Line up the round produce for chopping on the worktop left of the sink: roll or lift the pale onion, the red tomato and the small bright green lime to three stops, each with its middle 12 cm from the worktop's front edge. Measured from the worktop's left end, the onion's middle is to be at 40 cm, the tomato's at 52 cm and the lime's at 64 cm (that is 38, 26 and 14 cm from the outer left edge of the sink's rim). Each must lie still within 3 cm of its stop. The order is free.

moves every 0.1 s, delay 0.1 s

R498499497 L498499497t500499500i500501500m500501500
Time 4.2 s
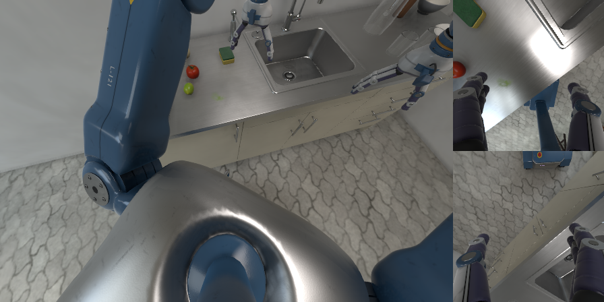C569 R624595331500600500413500550126t500425646i512574647m488574647e582518258 L526595388500600500587500450126t500575645i512426647m488426647e484518314

L493500498t500488500i500512500m500512500
L483506498500499500500
L470511498501498500500t500489500i500511500m500511500
L458515498501497500500t500492499i500510499m500510499
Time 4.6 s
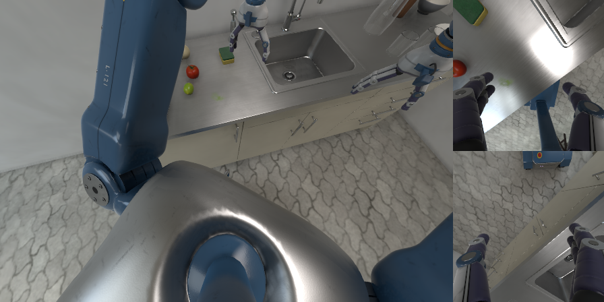C569 R624595332500600500413500550126t500425646i512574647m488574647e581518258 L520598388500600500587500451109t500564646i512438647m488438647e480516314

L452516498500496500500t500494500i500511500m500511500
L448517498500496500500t500494500i500511500m500511500
L446518499500496500500t500494500i500505500m500505500
L444518500500496501500t500493500i500505500m500505500
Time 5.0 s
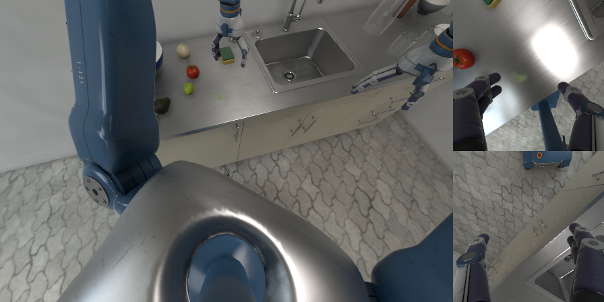C569 R624595332500600500413500550126t500425646i512574647m488574647e582518259 L501605388501600500590499455090t500556646i512449647m488449647e465513317

L443517501500496501500i500501500m500501500
L443516501501496501500t500496501i500507500m500507500
L442516499500495501500t500498500i500502500m500502500
L443516497500495502500t500500499
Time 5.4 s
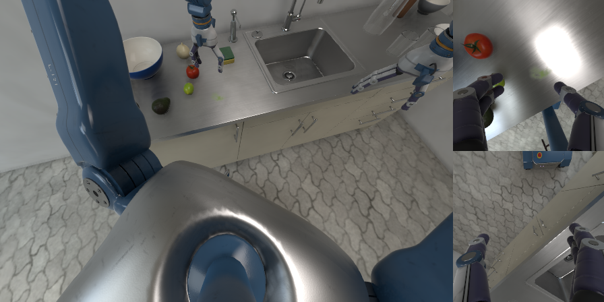C569 R624595332500600500413500550126t500425646i512574647m488574647e582518259 L479612389502600500592498460080t500551646i512453647m488453647e445515320

L447515496500496502500t500488499i500508500m500508500
L452514496500496502500t500499500i500499500m500499500
L458511496
L465509496500497502500
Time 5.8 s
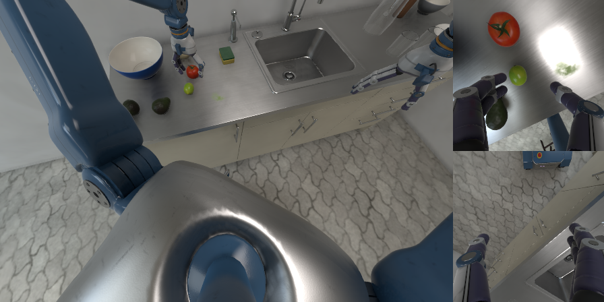C569 R624595332500600500413500550126t500425646i512574647m488574647e582518259 L461619389501600500593499464075t500547646i512455647m488455647e427521320

L476505496
L487501496
hold
hold
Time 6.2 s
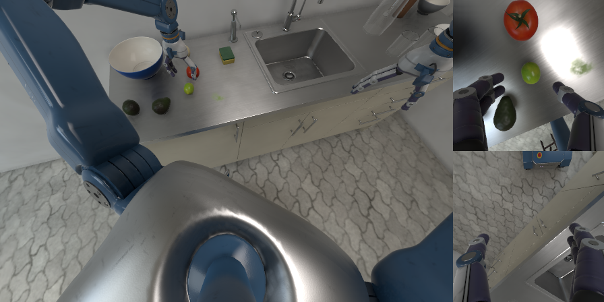C569 R624595332500600500413500550126t500425646i512574647m488574647e582518259 L456621389500600500594500466079t500549646i512453647m488453647e422524319

hold
L496499496
hold
L495498495
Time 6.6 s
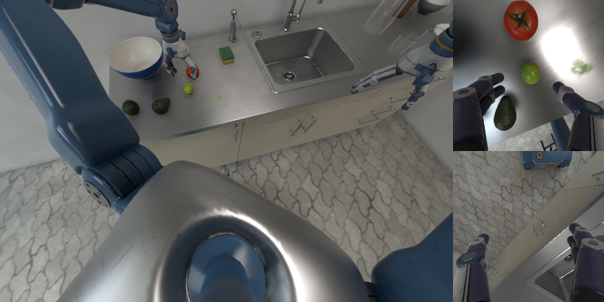C569 R624595332500600500413500550126t500425646i512574647m488574647e582518259 L456621389500600500594500466079t500549646i512453647m488453647e422524319

L495498495
hold
hold
L497510494499499500500
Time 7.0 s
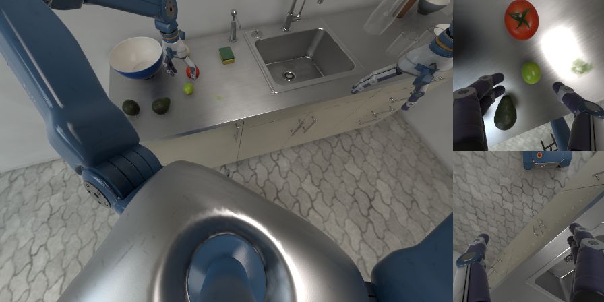C569 R624595332500600500413500550126t500425646i512574647m488574647e582518259 L456620389500600500594500466079t500549646i512453647m488453647e422524319

L498522492
L498529493
L497529494
L497525495
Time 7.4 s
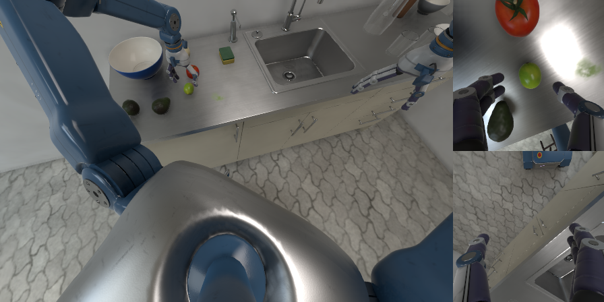C569 R624595332500600500413500550126t500425646i512574647m488574647e582518258 L456631388500600499594500466079t500549646i512453647m488453647e424527323

L497521495
L496514496
L496510495
L496505495
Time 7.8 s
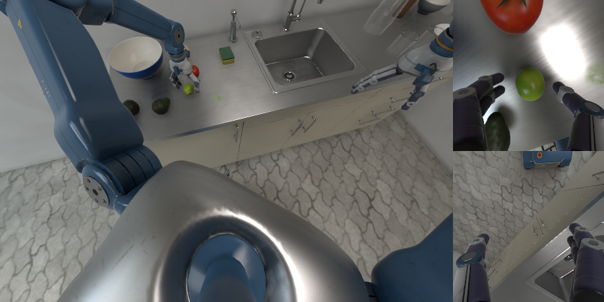C569 R624595332500600500413500550126t500425646i512574647m488574647e582518259 L456638388500600499594500466079t500549646i512453647m488453647e425530325

hold
hold
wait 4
L496497496
hold
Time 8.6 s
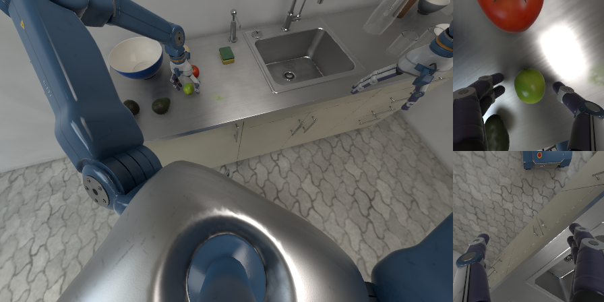C569 R624595332500600500413500550126t500425646i512574647m488574647e582518259 L457639387500600500594500466079t500549646i512453647m488453647e426530326

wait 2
Lt500488500i500512500m500512500
hold
Li500512500m500512500
Lt500489500i500512500m500512500
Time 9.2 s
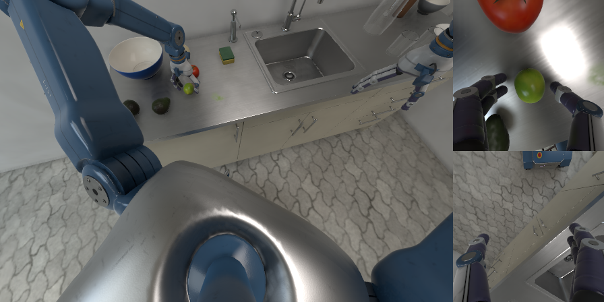C569 R624595332500600500413500550126t500425646i512574647m488574647e582518259 L457639387500600500594500466061t500540646i512462647m488462647e426530326

Lt500489500i500511500m500511500
Lt500496499i500503499m500503499
Lt500496500i500504500m500504500
Lt500495498i500504499
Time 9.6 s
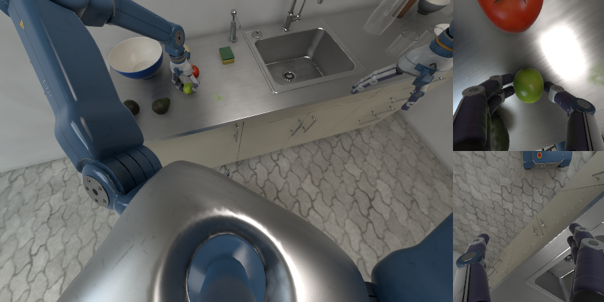C569 R624595332500600500413500550126t500425646i512574647m488574647e582518259 L457639387500600500594500466046t500533646i512469647m488471646e426530326

Lt500491498i500507499m500506499
Lt500487497i500510498m500509498
L496495496
L496490495i500510498
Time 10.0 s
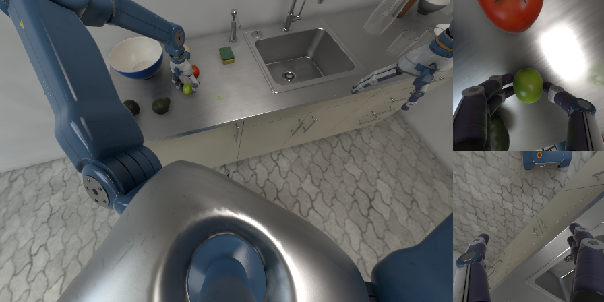C569 R624595332500600500413500550126t500425646i512574647m488574647e582518259 L457639387500600500594500466042t500530645i512470647m488472646e426530325

L496483495
L496478495i500510498
L496476496
L496479496t500488497
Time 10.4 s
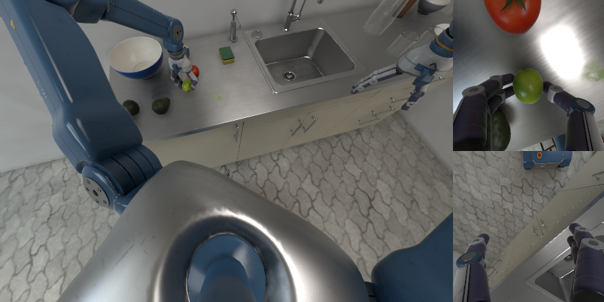C569 R624595332500600500413500550126t500425646i512574647m488574647e582518259 L457633387500600500594500466042t500530645i512470647m488472646e423527323

L496484496
hold
L496497496
hold
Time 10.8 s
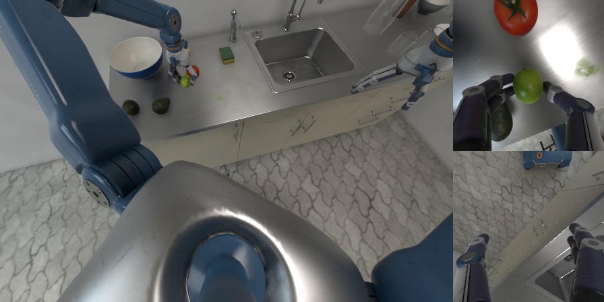C569 R624595332500600500413500550126t500425646i512574647m488574647e582518259 L457628387500600500594500466042t500530645i512470647m488472646e423526321

hold
L508499495
L522499494
L537499492
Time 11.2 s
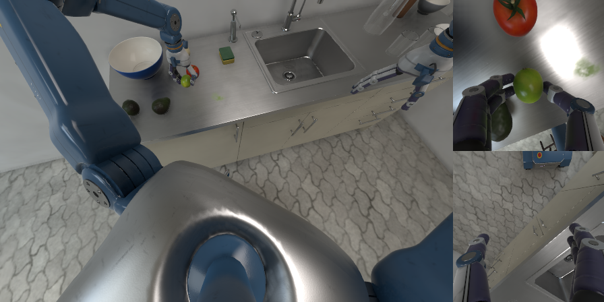C569 R624595332500600500413500550126t500425646i512574647m488574647e582518259 L460628387500600500594500466041t500530645i512470647m488472646e428524322

L548498492
L554498491501500500500
L557498490
L557498492
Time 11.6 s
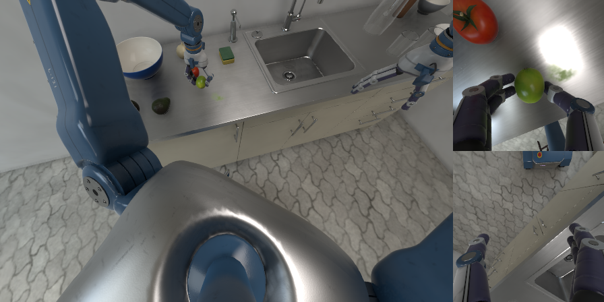C569 R624595332500600500413500550126t500425646i512574647m488574647e582518258 L480628385499600500594501466041t500529645i512470647m488472646e450518323

L558497495
L558498495
L557499493
L553500492
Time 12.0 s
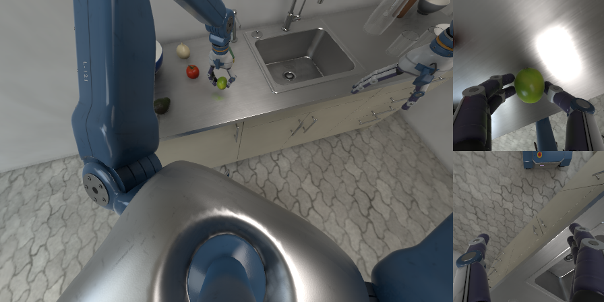C569 R624595332500600500413500550126t500425646i512574647m488574647e582518259 L500628383499600500594501466041t500529645i512470647m488472646e469519321

L547502492
L536509493
L526516495
L514519497
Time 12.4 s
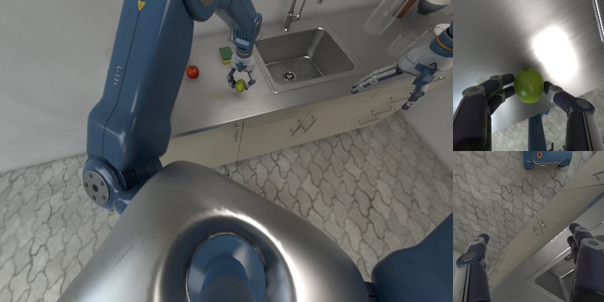C569 R624595332500600500413500550126t500425646i512574647m488574647e581518259 L521631381499600500594501466041t500529645i512470647m488472646e487525319

L505519498
L500515498
L498511498
hold
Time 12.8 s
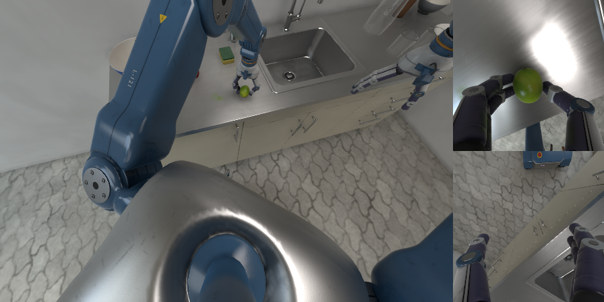C569 R624595332500600500413500550126t500425646i512574647m488574647e582518258 L524638380499600500594501466041t500529645i512470647m488472646e489529320

L498501498
Li500510498
hold
Lt500489497
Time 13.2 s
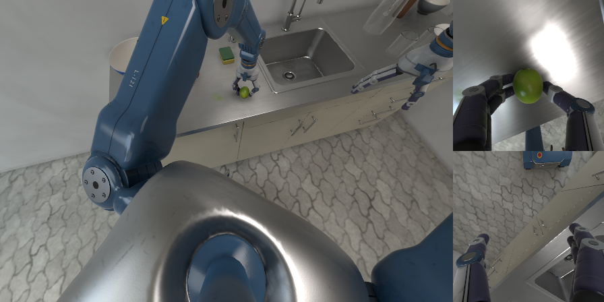C569 R624595332500600500413500550126t500425646i512574647m488574647e582518259 L524639380500600500594500466041t500529645i512470647m488472646e489529321

L499499498t500498500i500502500m500499500
L499498498t500515501i500486501m500484501
L499497498t500526500i500476500m500473500
L499495498t500527500i500475500m500474500
L499488498t500517499i500484499
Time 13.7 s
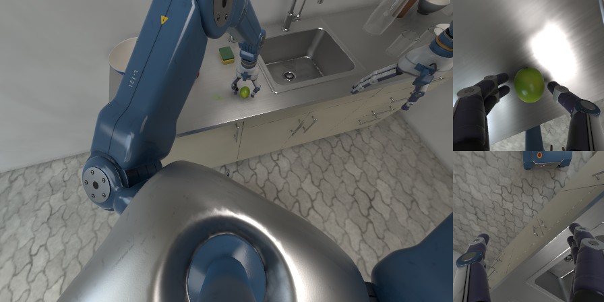C569 R624595332500600500413500550126t500425646i512574647m488574647e582518259 L524639380500600500594500466074t500546646i512455648m488455648e489529320

L498479498m500493499
L497465499
L492456502
L480458509
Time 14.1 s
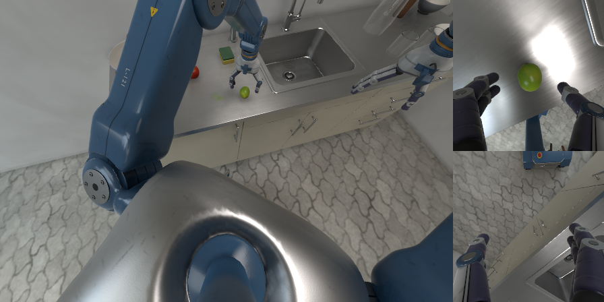C569 R624595332500600500413500550126t500425646i512574647m488574647e582518258 L523629381500600500594500466096t500557645i512444647m488444647e487525318

L465467517
L454482521
L447492524
L446498524
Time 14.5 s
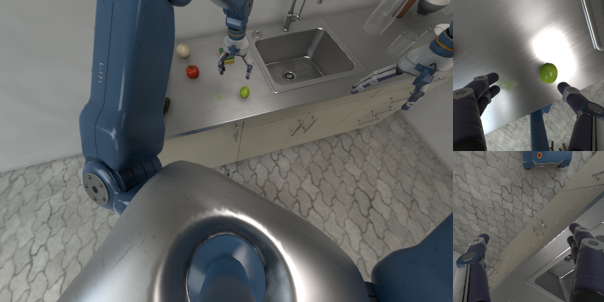C569 R624595332500600500413500550126t500425646i512574647m488574647e582518259 L510618388501600500594499466096t500557645i512444647m488444646e476519319

L445499525
L445499524
L445499524
L445500523
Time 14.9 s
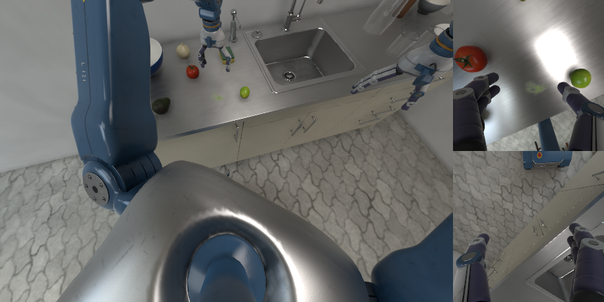C569 R624595332500600500413500550126t500425646i512574647m488574647e582518259 L486617400501600500594499466096t500557645i512444647m488444646e457523327

L444501523
L448500522
L455499519
L463498514500499501500
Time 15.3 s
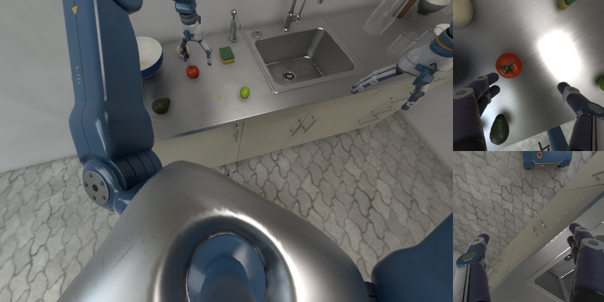C569 R624595332500600500413500550126t500425646i512574647m488574647e582518258 L469618409501600500594499466096t500557645i512444647m488444646e449529330

L471499508
L483499502
hold
hold
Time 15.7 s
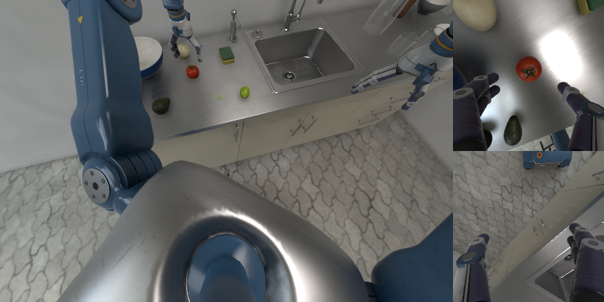C569 R624595332500600500413500550126t500425646i512574647m488574647e582518258 L460618414501600499594499466096t500557645i512444647m488444646e445535333

L497498495
L497500496
L496509496
L497519496
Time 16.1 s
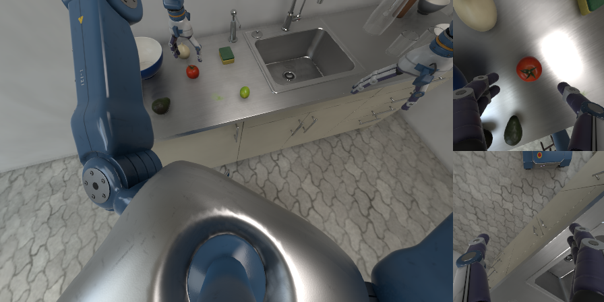C569 R624595332500600500413500550126t500425646i512574647m488574647e582518259 L460619414500600500594499466096t500557645i512444647m488444646e445535333

L496526496
L497528497
L497526496501500501500
L497522496
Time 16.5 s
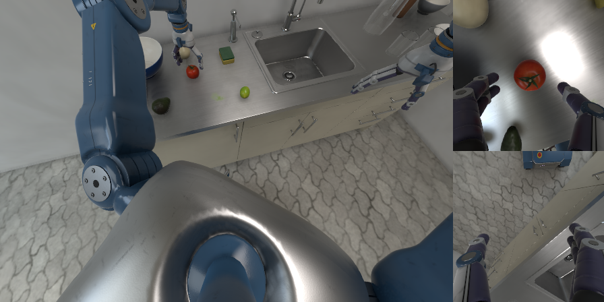C569 R624595332500600500413500550126t500425646i512574647m488574647e582518259 L460629415500600499594500466096t500557645i512444647m488444646e446540335

L497519495
L497516495
L497511495
L496507495500499500500
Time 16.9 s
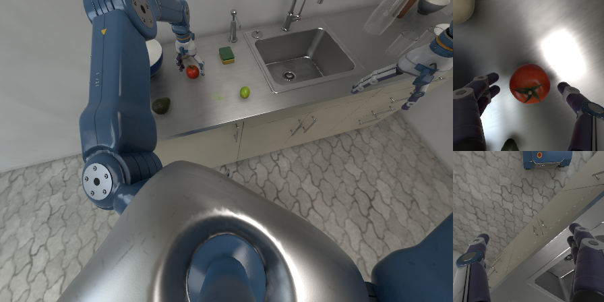C569 R624595332500600500413500550126t500425646i512574647m488574647e582518259 L460638415500600500594500465096t500557645i512444647m488444646e448544337

L496503494
L496500495
hold
hold
Lt500492500i500505500m500506500
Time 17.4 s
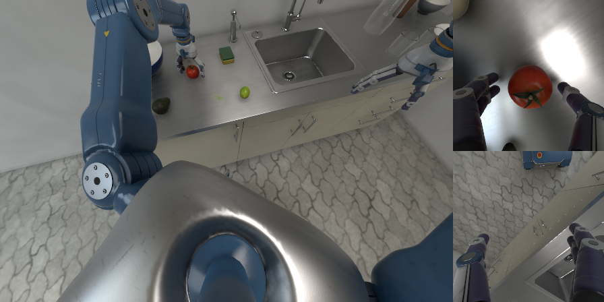C569 R624595332500600500413500550126t500425646i512574647m488574647e582518259 L460639415500600500594500466096t500557645i512444647m488444646e448545337

Lt500486500i500511500m500512500
Li500511500m500513500
Li500511500m500512500
Li500512500m500512500
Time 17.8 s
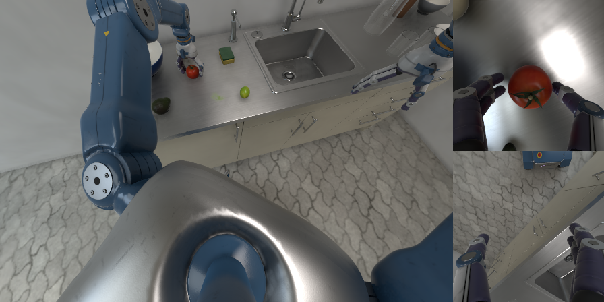C569 R624595332500600500413500550126t500425646i512574647m488574647e582518259 L460639415500600500594500466072t500544645i512455647m488456646e448545337

Lt500498500i500511500m500505500
Lt500495500i500505500m500505500
Lt500496500i500504500m500504500
Lt500495500
Lt500495500
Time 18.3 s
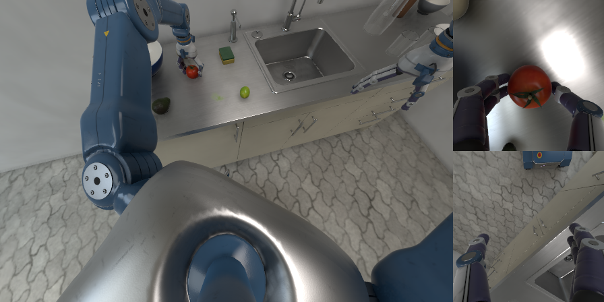C569 R624595332500600500413500550126t500425646i512574647m488574647e582518259 L460639415500600500594500466062t500542646i512463647m488464647e448545337

L496497495
L496493495t500498500i500502500m500502500
L497487495t500494499i500506499m500505499
L497480495t500489499i500509499m500509499
L498476494t500488498i500510498
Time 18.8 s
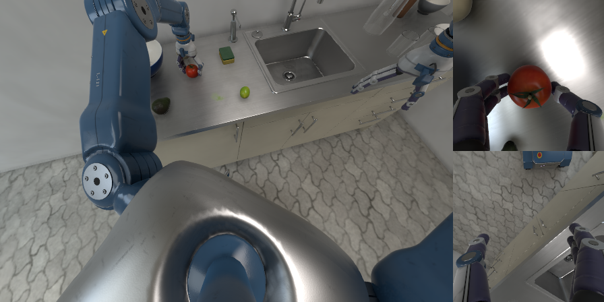C569 R624595332500600500413500550126t500425646i512574647m488574647e582518258 L460637414500600500594500466061t500542646i512463647m488464647e447544337

L497476495t500488499m500509499
L496480495t500488498i500510498m500509498
L496488495m500510499
hold
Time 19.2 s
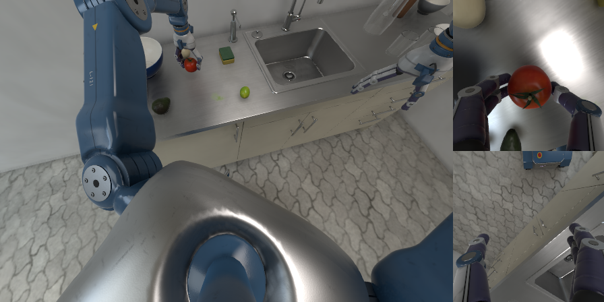C569 R624595332500600500413500550126t500425646i512574647m488574647e582518259 L460629415500600500594500466058t500540645i512464647m488465646e446540335

hold
L504498487t500488499
L513497477
L523496466
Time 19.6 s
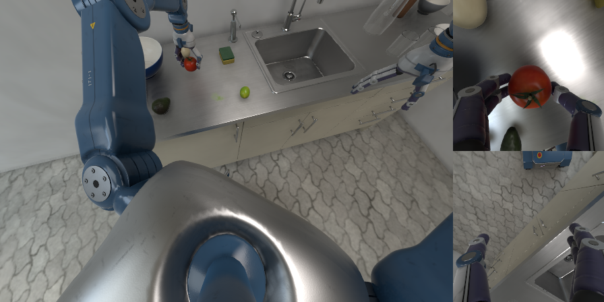C569 R624595332500600500413500550126t500425646i512574647m488574647e582518258 L461628413500600500594500466058t500540645i512464647m488466647e446538334

L529496460t500488498
L532496456
L533498454
L533498455
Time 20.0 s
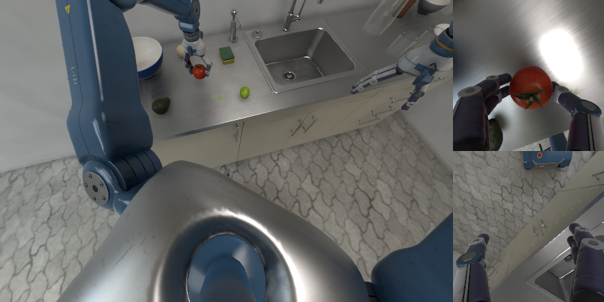C569 R624595332500600500413500550126t500425646i512574647m488574647e582518259 L475627397500600501594501466058t500540645i512464647m488466647e448524327

L533499457
L531500459
L527503462
L521510469
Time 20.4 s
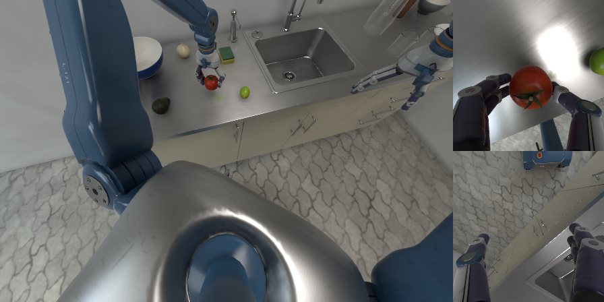C569 R624595332500600500413500550126t500425646i512574647m488574647e582518259 L487628382499600501594501466057t500540645i512464647m488466647e454517322

L514516477
L507521486
L502521493
L499517497
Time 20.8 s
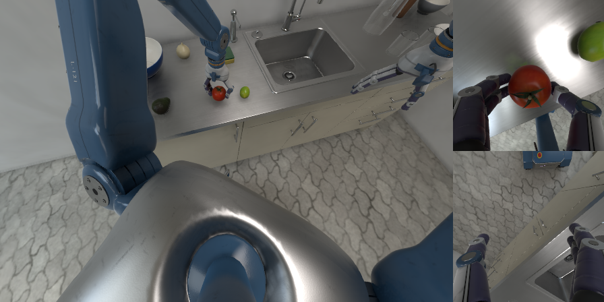C569 R624595332500600500413500550126t500425646i512574647m488574647e582518259 L494635373499600500594501466057t500540645i512464647m488466647e463517321

L498511499501500500500
L497505499
hold
Li500510499
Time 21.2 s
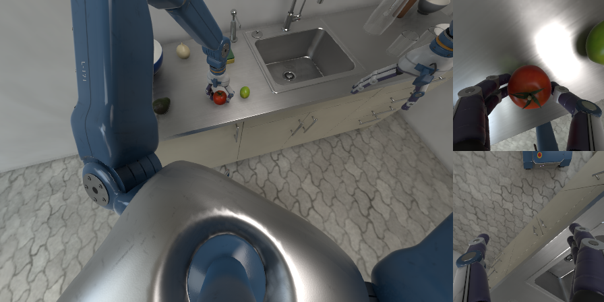C569 R624595332500600500413500550126t500425646i512574647m488574647e582518259 L495639373500600501594501466057t500540645i512465646m488466647e464519322

hold
hold
L498500498t500496500i500502500m500501500
L498499498t500510501i500487501m500486501
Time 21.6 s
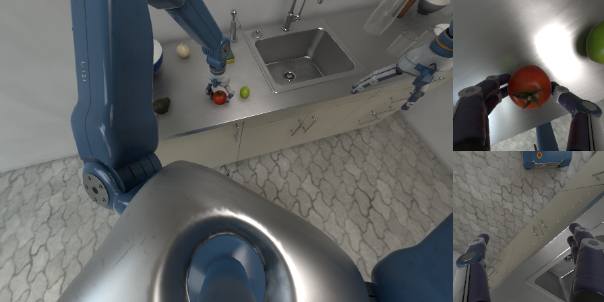C569 R624595332500600500413500550126t500425646i512574647m488574647e582518259 L495639373500600501594501466057t500540645i512465647m488466647e464519322

L498498499t500519500i500477500m500476500
L498496499t500521500i500476499m500476499
L497489499i500485499m500484499
L497480499t500506500m500493499
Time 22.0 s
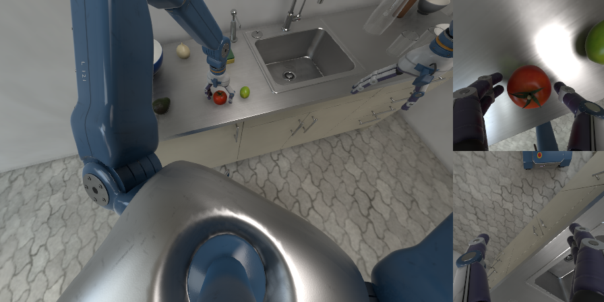C569 R624595332500600500413500550126t500425646i512574647m488574647e582518258 L495639372500600500594501466097t500558646i512443647m488444647e464518321

L497467499m500498500
L496458501
L489457511502500500500
L481464523505500500500
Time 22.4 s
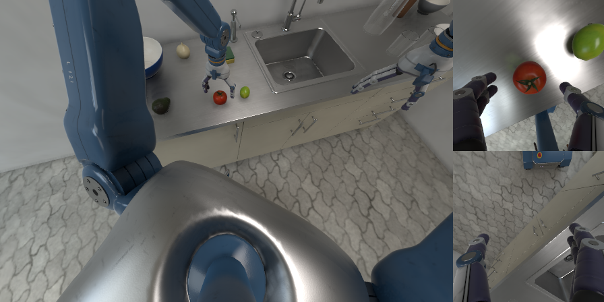C569 R624595332500600500413500550126t500425646i512574647m488574647e582518259 L494625374500600501594501466104t500561646i512440647m488440647e459511316

L473479533508499500500
L468491540511499501500
L465498542512499501500
L463499542512500501500
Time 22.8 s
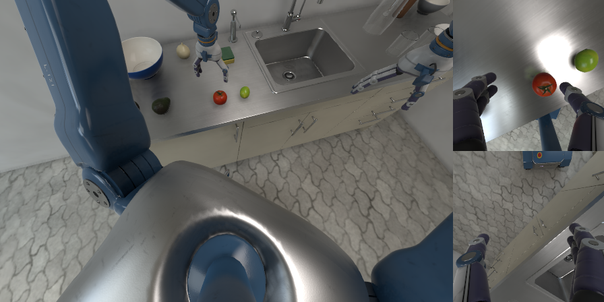C569 R624595332500600500413500550126t500425646i512574647m488574647e582518259 L486618386501599511594503466104t500561646i512440647m488440647e450512317

L463498541512500501500
L464498541512499502500
L465498541512499502500
L465498541512499501500
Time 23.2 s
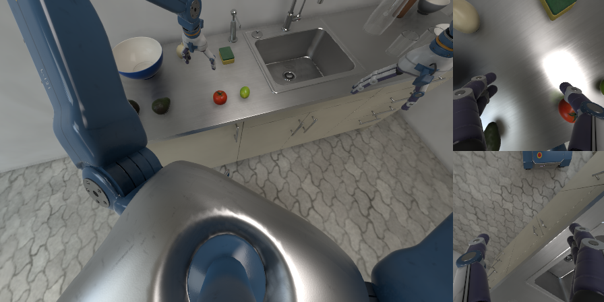C569 R624595332500600500413500550126t500425646i512574647m488574647e582518259 L471617407500596528594509468104t500561646i512440647m488440647e438520323

L465499541512500501500
L463500542513500501500
L465500540512500501500
L465499540512499501500
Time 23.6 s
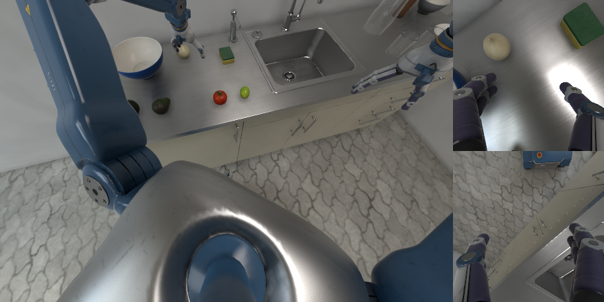C569 R624595332500600500413500550126t500425646i512574647m488574647e582518259 L460617423500591541594514469104t500561646i512440647m488440647e434526326

L469498535511499501500
L472498530510500501500
L479498521509500501500
L484499514507499500500
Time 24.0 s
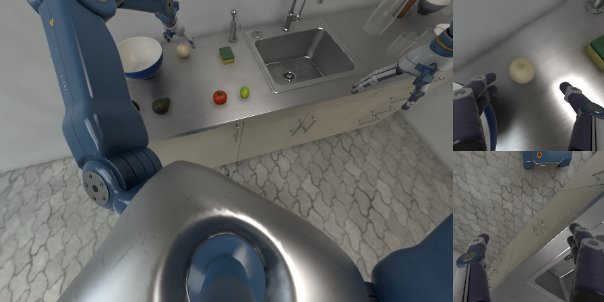C569 R624595332500600500413500550126t500425646i512574647m488574647e582518258 L448617440500585553594518471104t500561646i512440647m488440647e434534331

L490499505504499500500
hold
L497498494
hold
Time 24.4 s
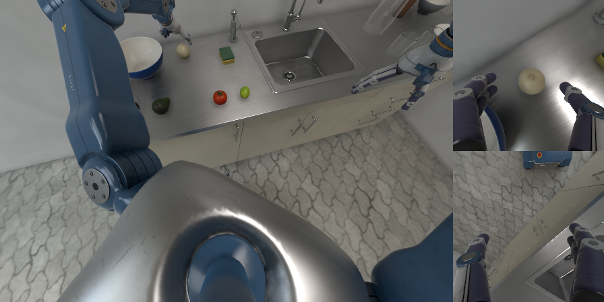C569 R624595332500600500413500550126t500425646i512574647m488574647e582518258 L445617446501582558594519472104t500561646i512440647m488440647e434538332

L496500494
L496509496
L496519499
L496526502501499501500
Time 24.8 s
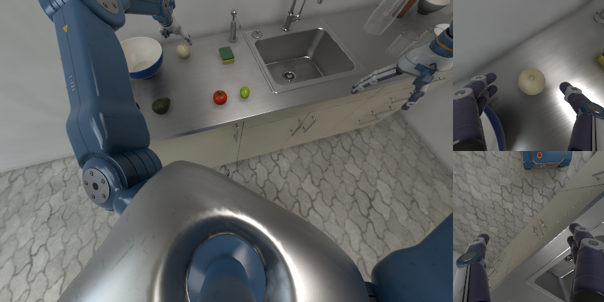C569 R624595332500600500413500550126t500425646i512574647m488574647e582518259 L444619446500581558594519472104t500561646i512440647m488440647e436541334

L496528503
L497526501
L497522500
L497517499
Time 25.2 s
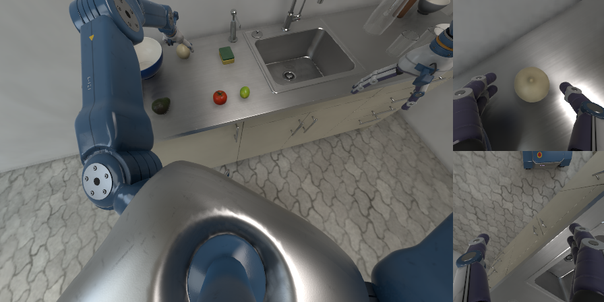C569 R624595332500600500413500550126t500425646i512574647m488574647e582518258 L444631450500581559594520473104t500561646i512440647m488440647e440550338

L497514498
L497510496
L496507495
L496502494
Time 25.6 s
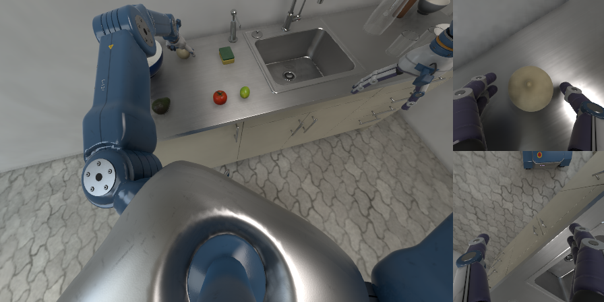C569 R624595332500600500413500550126t500425646i512574647m488574647e582518258 L444637452500581558594520472104t500561646i512440647m488440647e442556339

hold
hold
hold
hold
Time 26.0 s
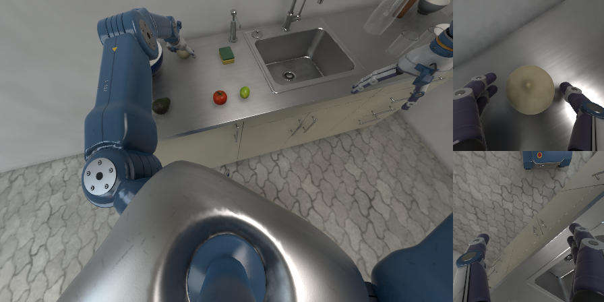C569 R624595332500600500413500550126t500425646i512574647m488574647e582518259 L444639452500581559594520472104t500561646i512440647m488440647e443557340

Lt500493500i500505500m500505500
Lt500487500i500511500m500511500
Li500511500m500511500
Li500511500m500511500
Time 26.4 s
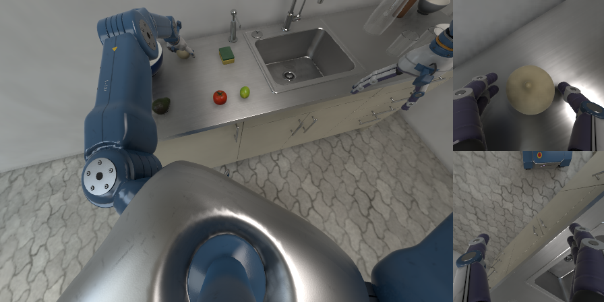C569 R624595332500600500413500550126t500425646i512574647m488574647e582518259 L444639452500581559594520472094t500555646i512444647m488444647e443557340

Lt500496500i500511500m500511500
Lt500497500i500512500m500512500
Lt500495500i500505500m500505500
Lt500493500i500505500m500505500
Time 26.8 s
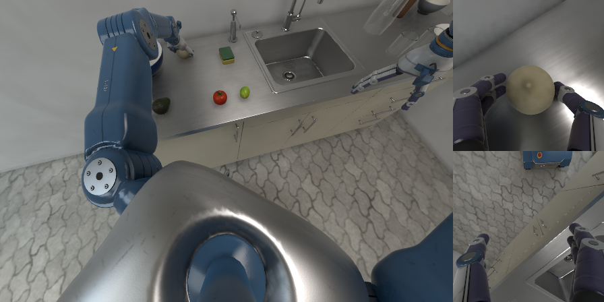C569 R624595332500600500413500550126t500425646i512574647m488574647e582518259 L444639452500581559594520472073t500548646i512458647m488457647e443557340

Lt500492500m500503500
Lt500501500
Lt500498499i500506499m500507499
Lt500492499i500510499m500511499
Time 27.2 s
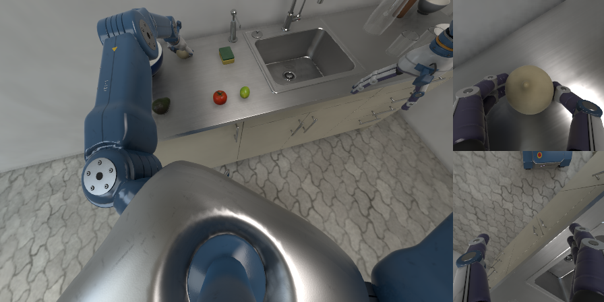C569 R624595332500600500413500550126t500425646i512574647m488574647e582518259 L444639452500581559594520472066t500543646i512461647m488460647e443557340

L497496492t500489499
L497491492t500486499i500511499m500512499
L497485493t500485499
L496478493m500512498
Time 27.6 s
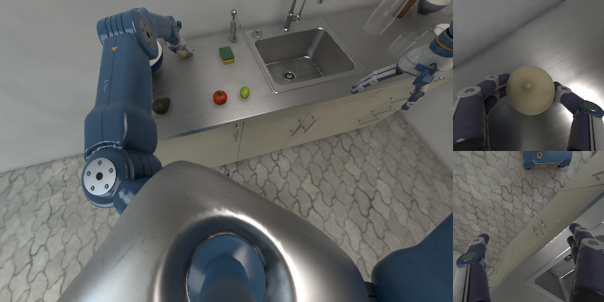C569 R624595332500600500413500550126t500425646i512574647m488574647e582518258 L444637452500581559594520472064t500544646i512464647m488463647e442556339

L496475492
L496475491i500511498
L496479491
L496487492
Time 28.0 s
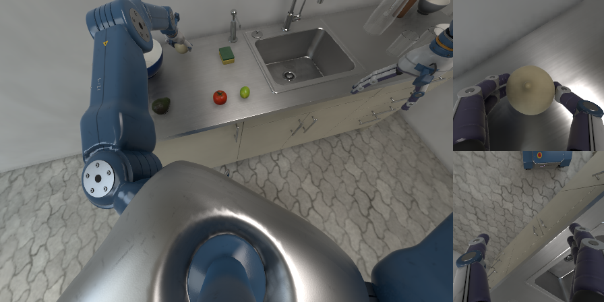C569 R624595332500600500413500550126t500425646i512574647m488574647e582518258 L444630452500581559594520472063t500544646i512464647m488463647e441551338

hold
L497497492
L497497492
L497496491
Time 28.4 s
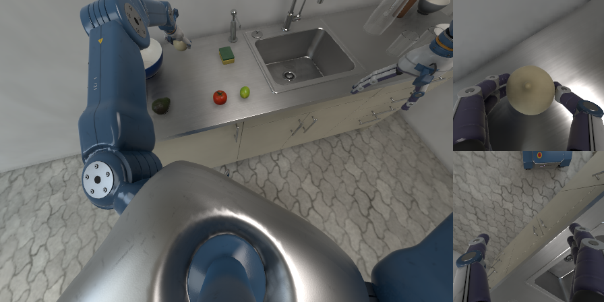C569 R624595332500600500413500550126t500425646i512574647m488574647e582518258 L444628452500581559594520472063t500544646i512464647m488463647e441550337

L498496487500503501500
L499495481500508501500
L500495474500512500500
L500494470500515500500
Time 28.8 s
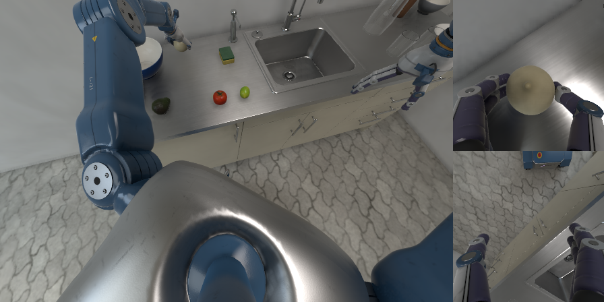C569 R624595332500600499413500550126t500425646i512574647m488574647e582518258 L445627449504581559591520465063t500544646i512464647m488463647e436545335

L501494467500518500500
L501493466499519501500
L502493466499519500500
L502493466499519500500
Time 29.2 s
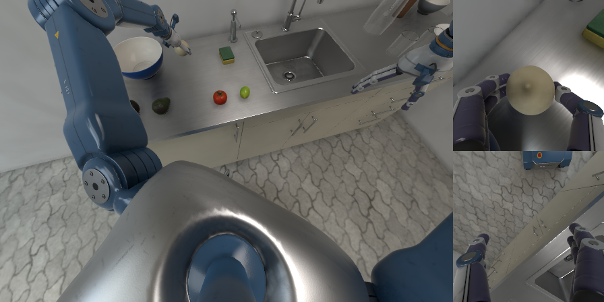C569 R624595332500600500413500550126t500425646i512574647m488574647e582518259 L447626439517581556582520446063t500544646i512464647m488463647e427540331

L502494465499519500500
L502494464499519501500
L503494464499519500500
L503494464499520500500
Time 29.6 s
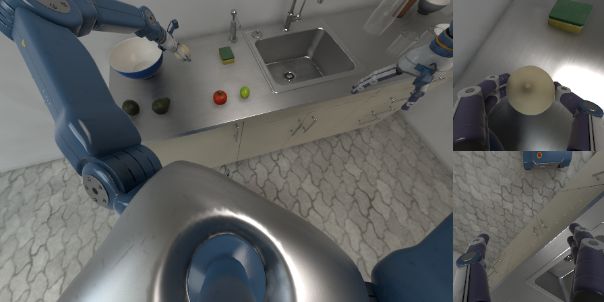C569 R624595332500600499413500550126t500425646i512574647m488574647e582518259 L451625426534581548561520424063t500544646i512464647m488463647e412539323

L503495464499520501500
L502496464500520502500
L502496463500520502500
L501497464499520501500
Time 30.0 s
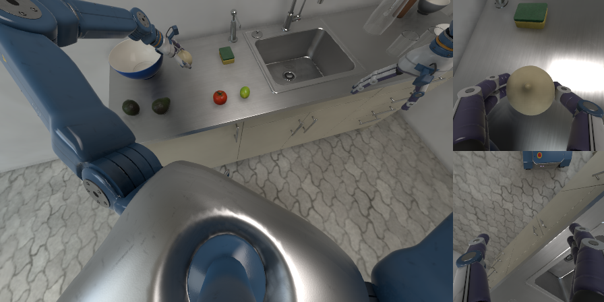C569 R624595332500600499413500550126t500425646i512574647m488574647e582518259 L454624415546581538538520410063t500544646i512464646m488463647e403542318

L500498464499521502500
L499499465500521502500
L499498465500520502500
L499499464499519501500
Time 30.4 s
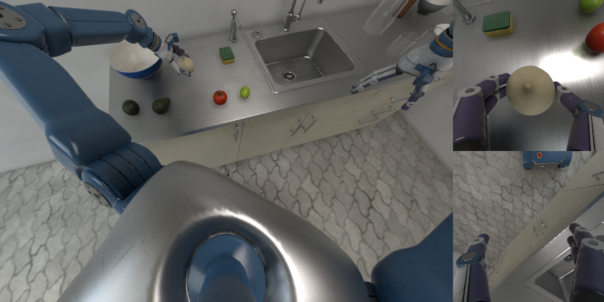C569 R624595332500600500413500550126t500425646i512574647m488574647e582518259 L457624404554581523511520403063t500544646i512464646m488463647e399545315

L500499463499520501500
L501500462500520501500
L500500463500520501500
L499501464499520501500
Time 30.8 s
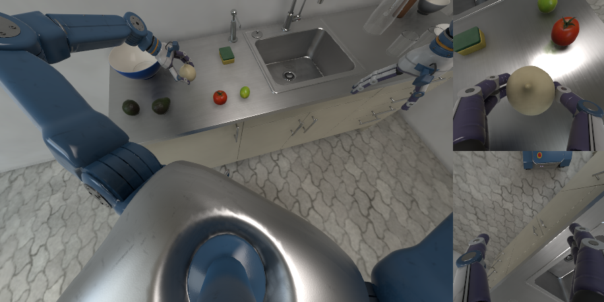C569 R624595332500600500413500550126t500425646i512574647m488574647e582518259 L461625392559580508485520403063t500544646i512464646m488463647e396548313

L499500464499520501500
L499500464500519501500
L500499465500519501500
L500498466499519501500
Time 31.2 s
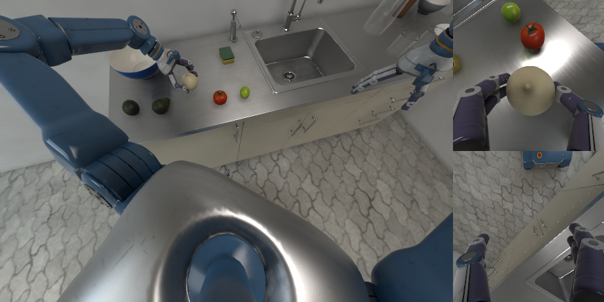C569 R624595332500600500413500550126t500425646i512574647m488574647e582518258 L463626382559581493462520410063t500544646i512464646m488463647e396548313

L500499469499519501500
L500500473499518500500
L499501478499517500500
L498503481499514500500
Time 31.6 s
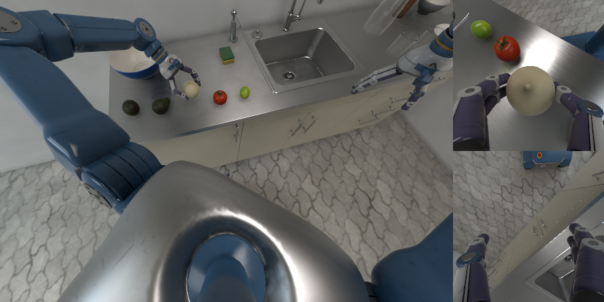C569 R624595332500600500413500550126t500425646i512574647m488574647e582518259 L465627373554581478439520423063t500544646i512464646m488463647e399544315

L498509480500509500500
L499515478
R498499496 L497518482
L496517487
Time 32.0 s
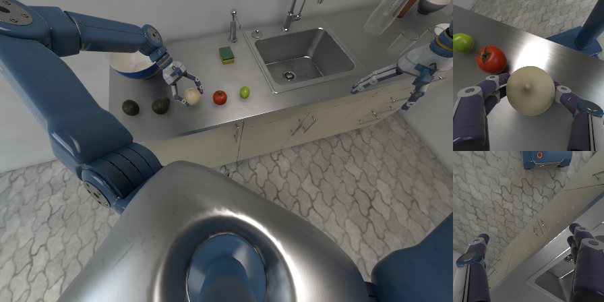C569 R624595332500600500413500550126t500425646i512574647m488574647e582518258 L467632367551581471429520433063t500544646i512464646m488463647e402543317

L495513492
L495508494
L495502494
L494499494
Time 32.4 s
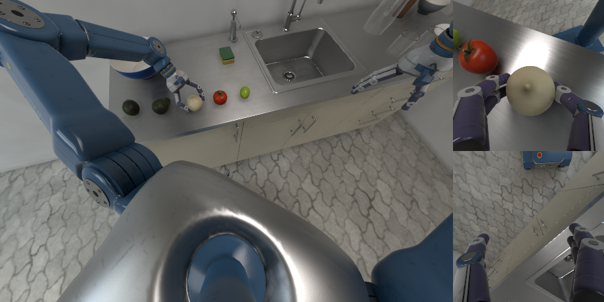C569 R624595332500600500413500550126t500425646i512574647m488574647e582518258 L467639365551581471429520433062t500543646i512464646m488463647e404544320

hold
hold
Lt500490499i500508499m500509499
L493497495t500497500i500503500m500503500
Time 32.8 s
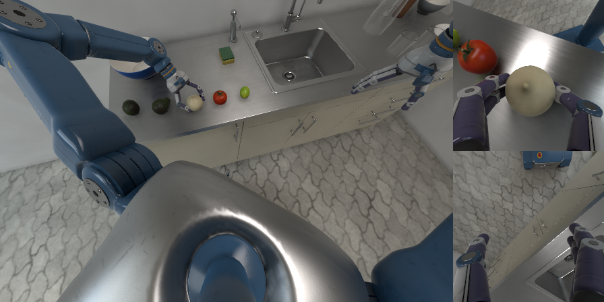C569 R624595332500600500413500550126t500425646i512574647m488574647e582518259 L467639365551581471429520433062t500543646i512464646m488463646e404544320

L492497495t500501500i500499500m500499500
L491495496t500503500i500497500m500497500
L490487496t500505500i500495500m500495500
L490477496t500517500i500480500m500481500
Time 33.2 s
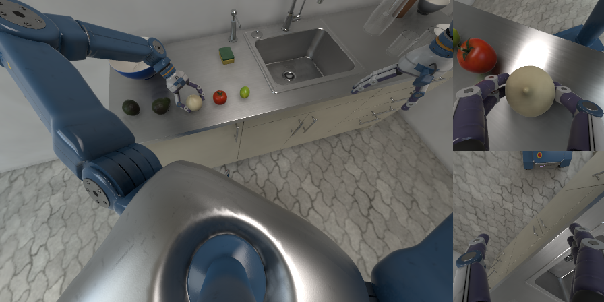C569 R624595332500600500413500550126t500425646i512574647m488574647e582518259 L466639365551581471429520433066t500544646i512462646m488461647e404545320

L487464497t500521499i500478500m500477499
L484454498t500519499m500483500
L482452499t500505499i500492499
L483455498t500498500i500498500m500499500
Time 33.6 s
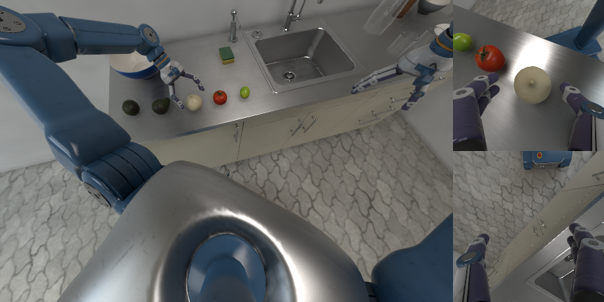C569 R624595332500600500413500550126t500425646i512574647m488574647e582518259 L463625368551581471429521433108t500566645i512441647m488440647e397545313

L485464497
L487473495t500498500
L490484493
L492492492
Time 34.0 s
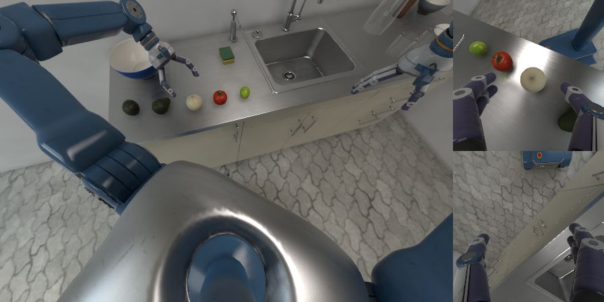C569 R624595332500600500413500550126t500425646i512574647m488574647e582518259 L460614369551581471429520433105t500562645i512440647m488440647e395544311

hold
hold
hold
hold
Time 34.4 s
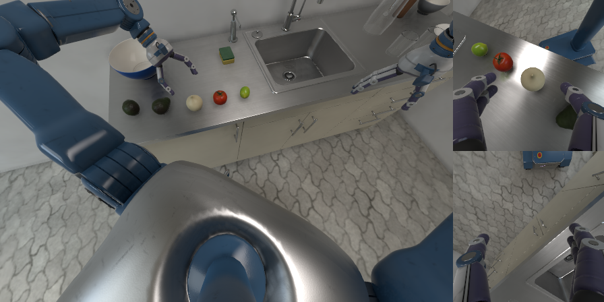C569 R624595332500600500413500550126t500425646i512574647m488574647e582518259 L459612370551581471429520433104t500561645i512440647m488440647e395544311

hold
L494498491
hold
hold
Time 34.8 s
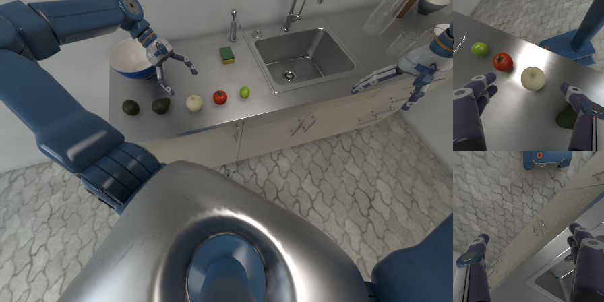C569 R624595332500600500413500550126t500425646i512574647m488574647e582518259 L459612369551581471429520433104t500561645i512440647m488440647e395544311

hold
hold
hold
hold
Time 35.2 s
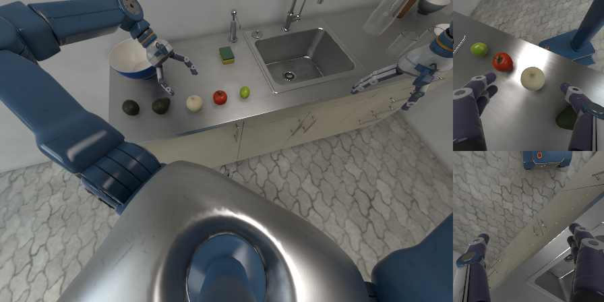C569 R624595332500600500413500550126t500425646i512574647m488574647e582518259 L459612369551581471429520433104t500561645i512440647m488440647e395544311

hold
hold
hold
hold
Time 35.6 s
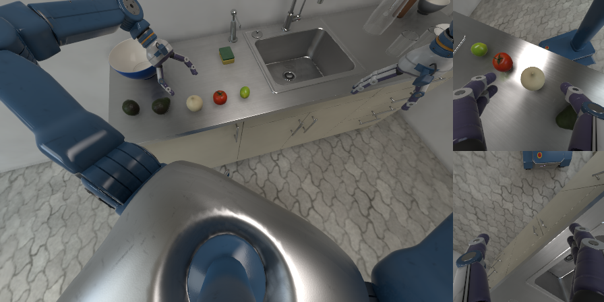C569 R624595332500600500413500550126t500425646i512574647m488574647e582518259 L459612369551581471429520433104t500561645i512440647m488440647e395544311

done
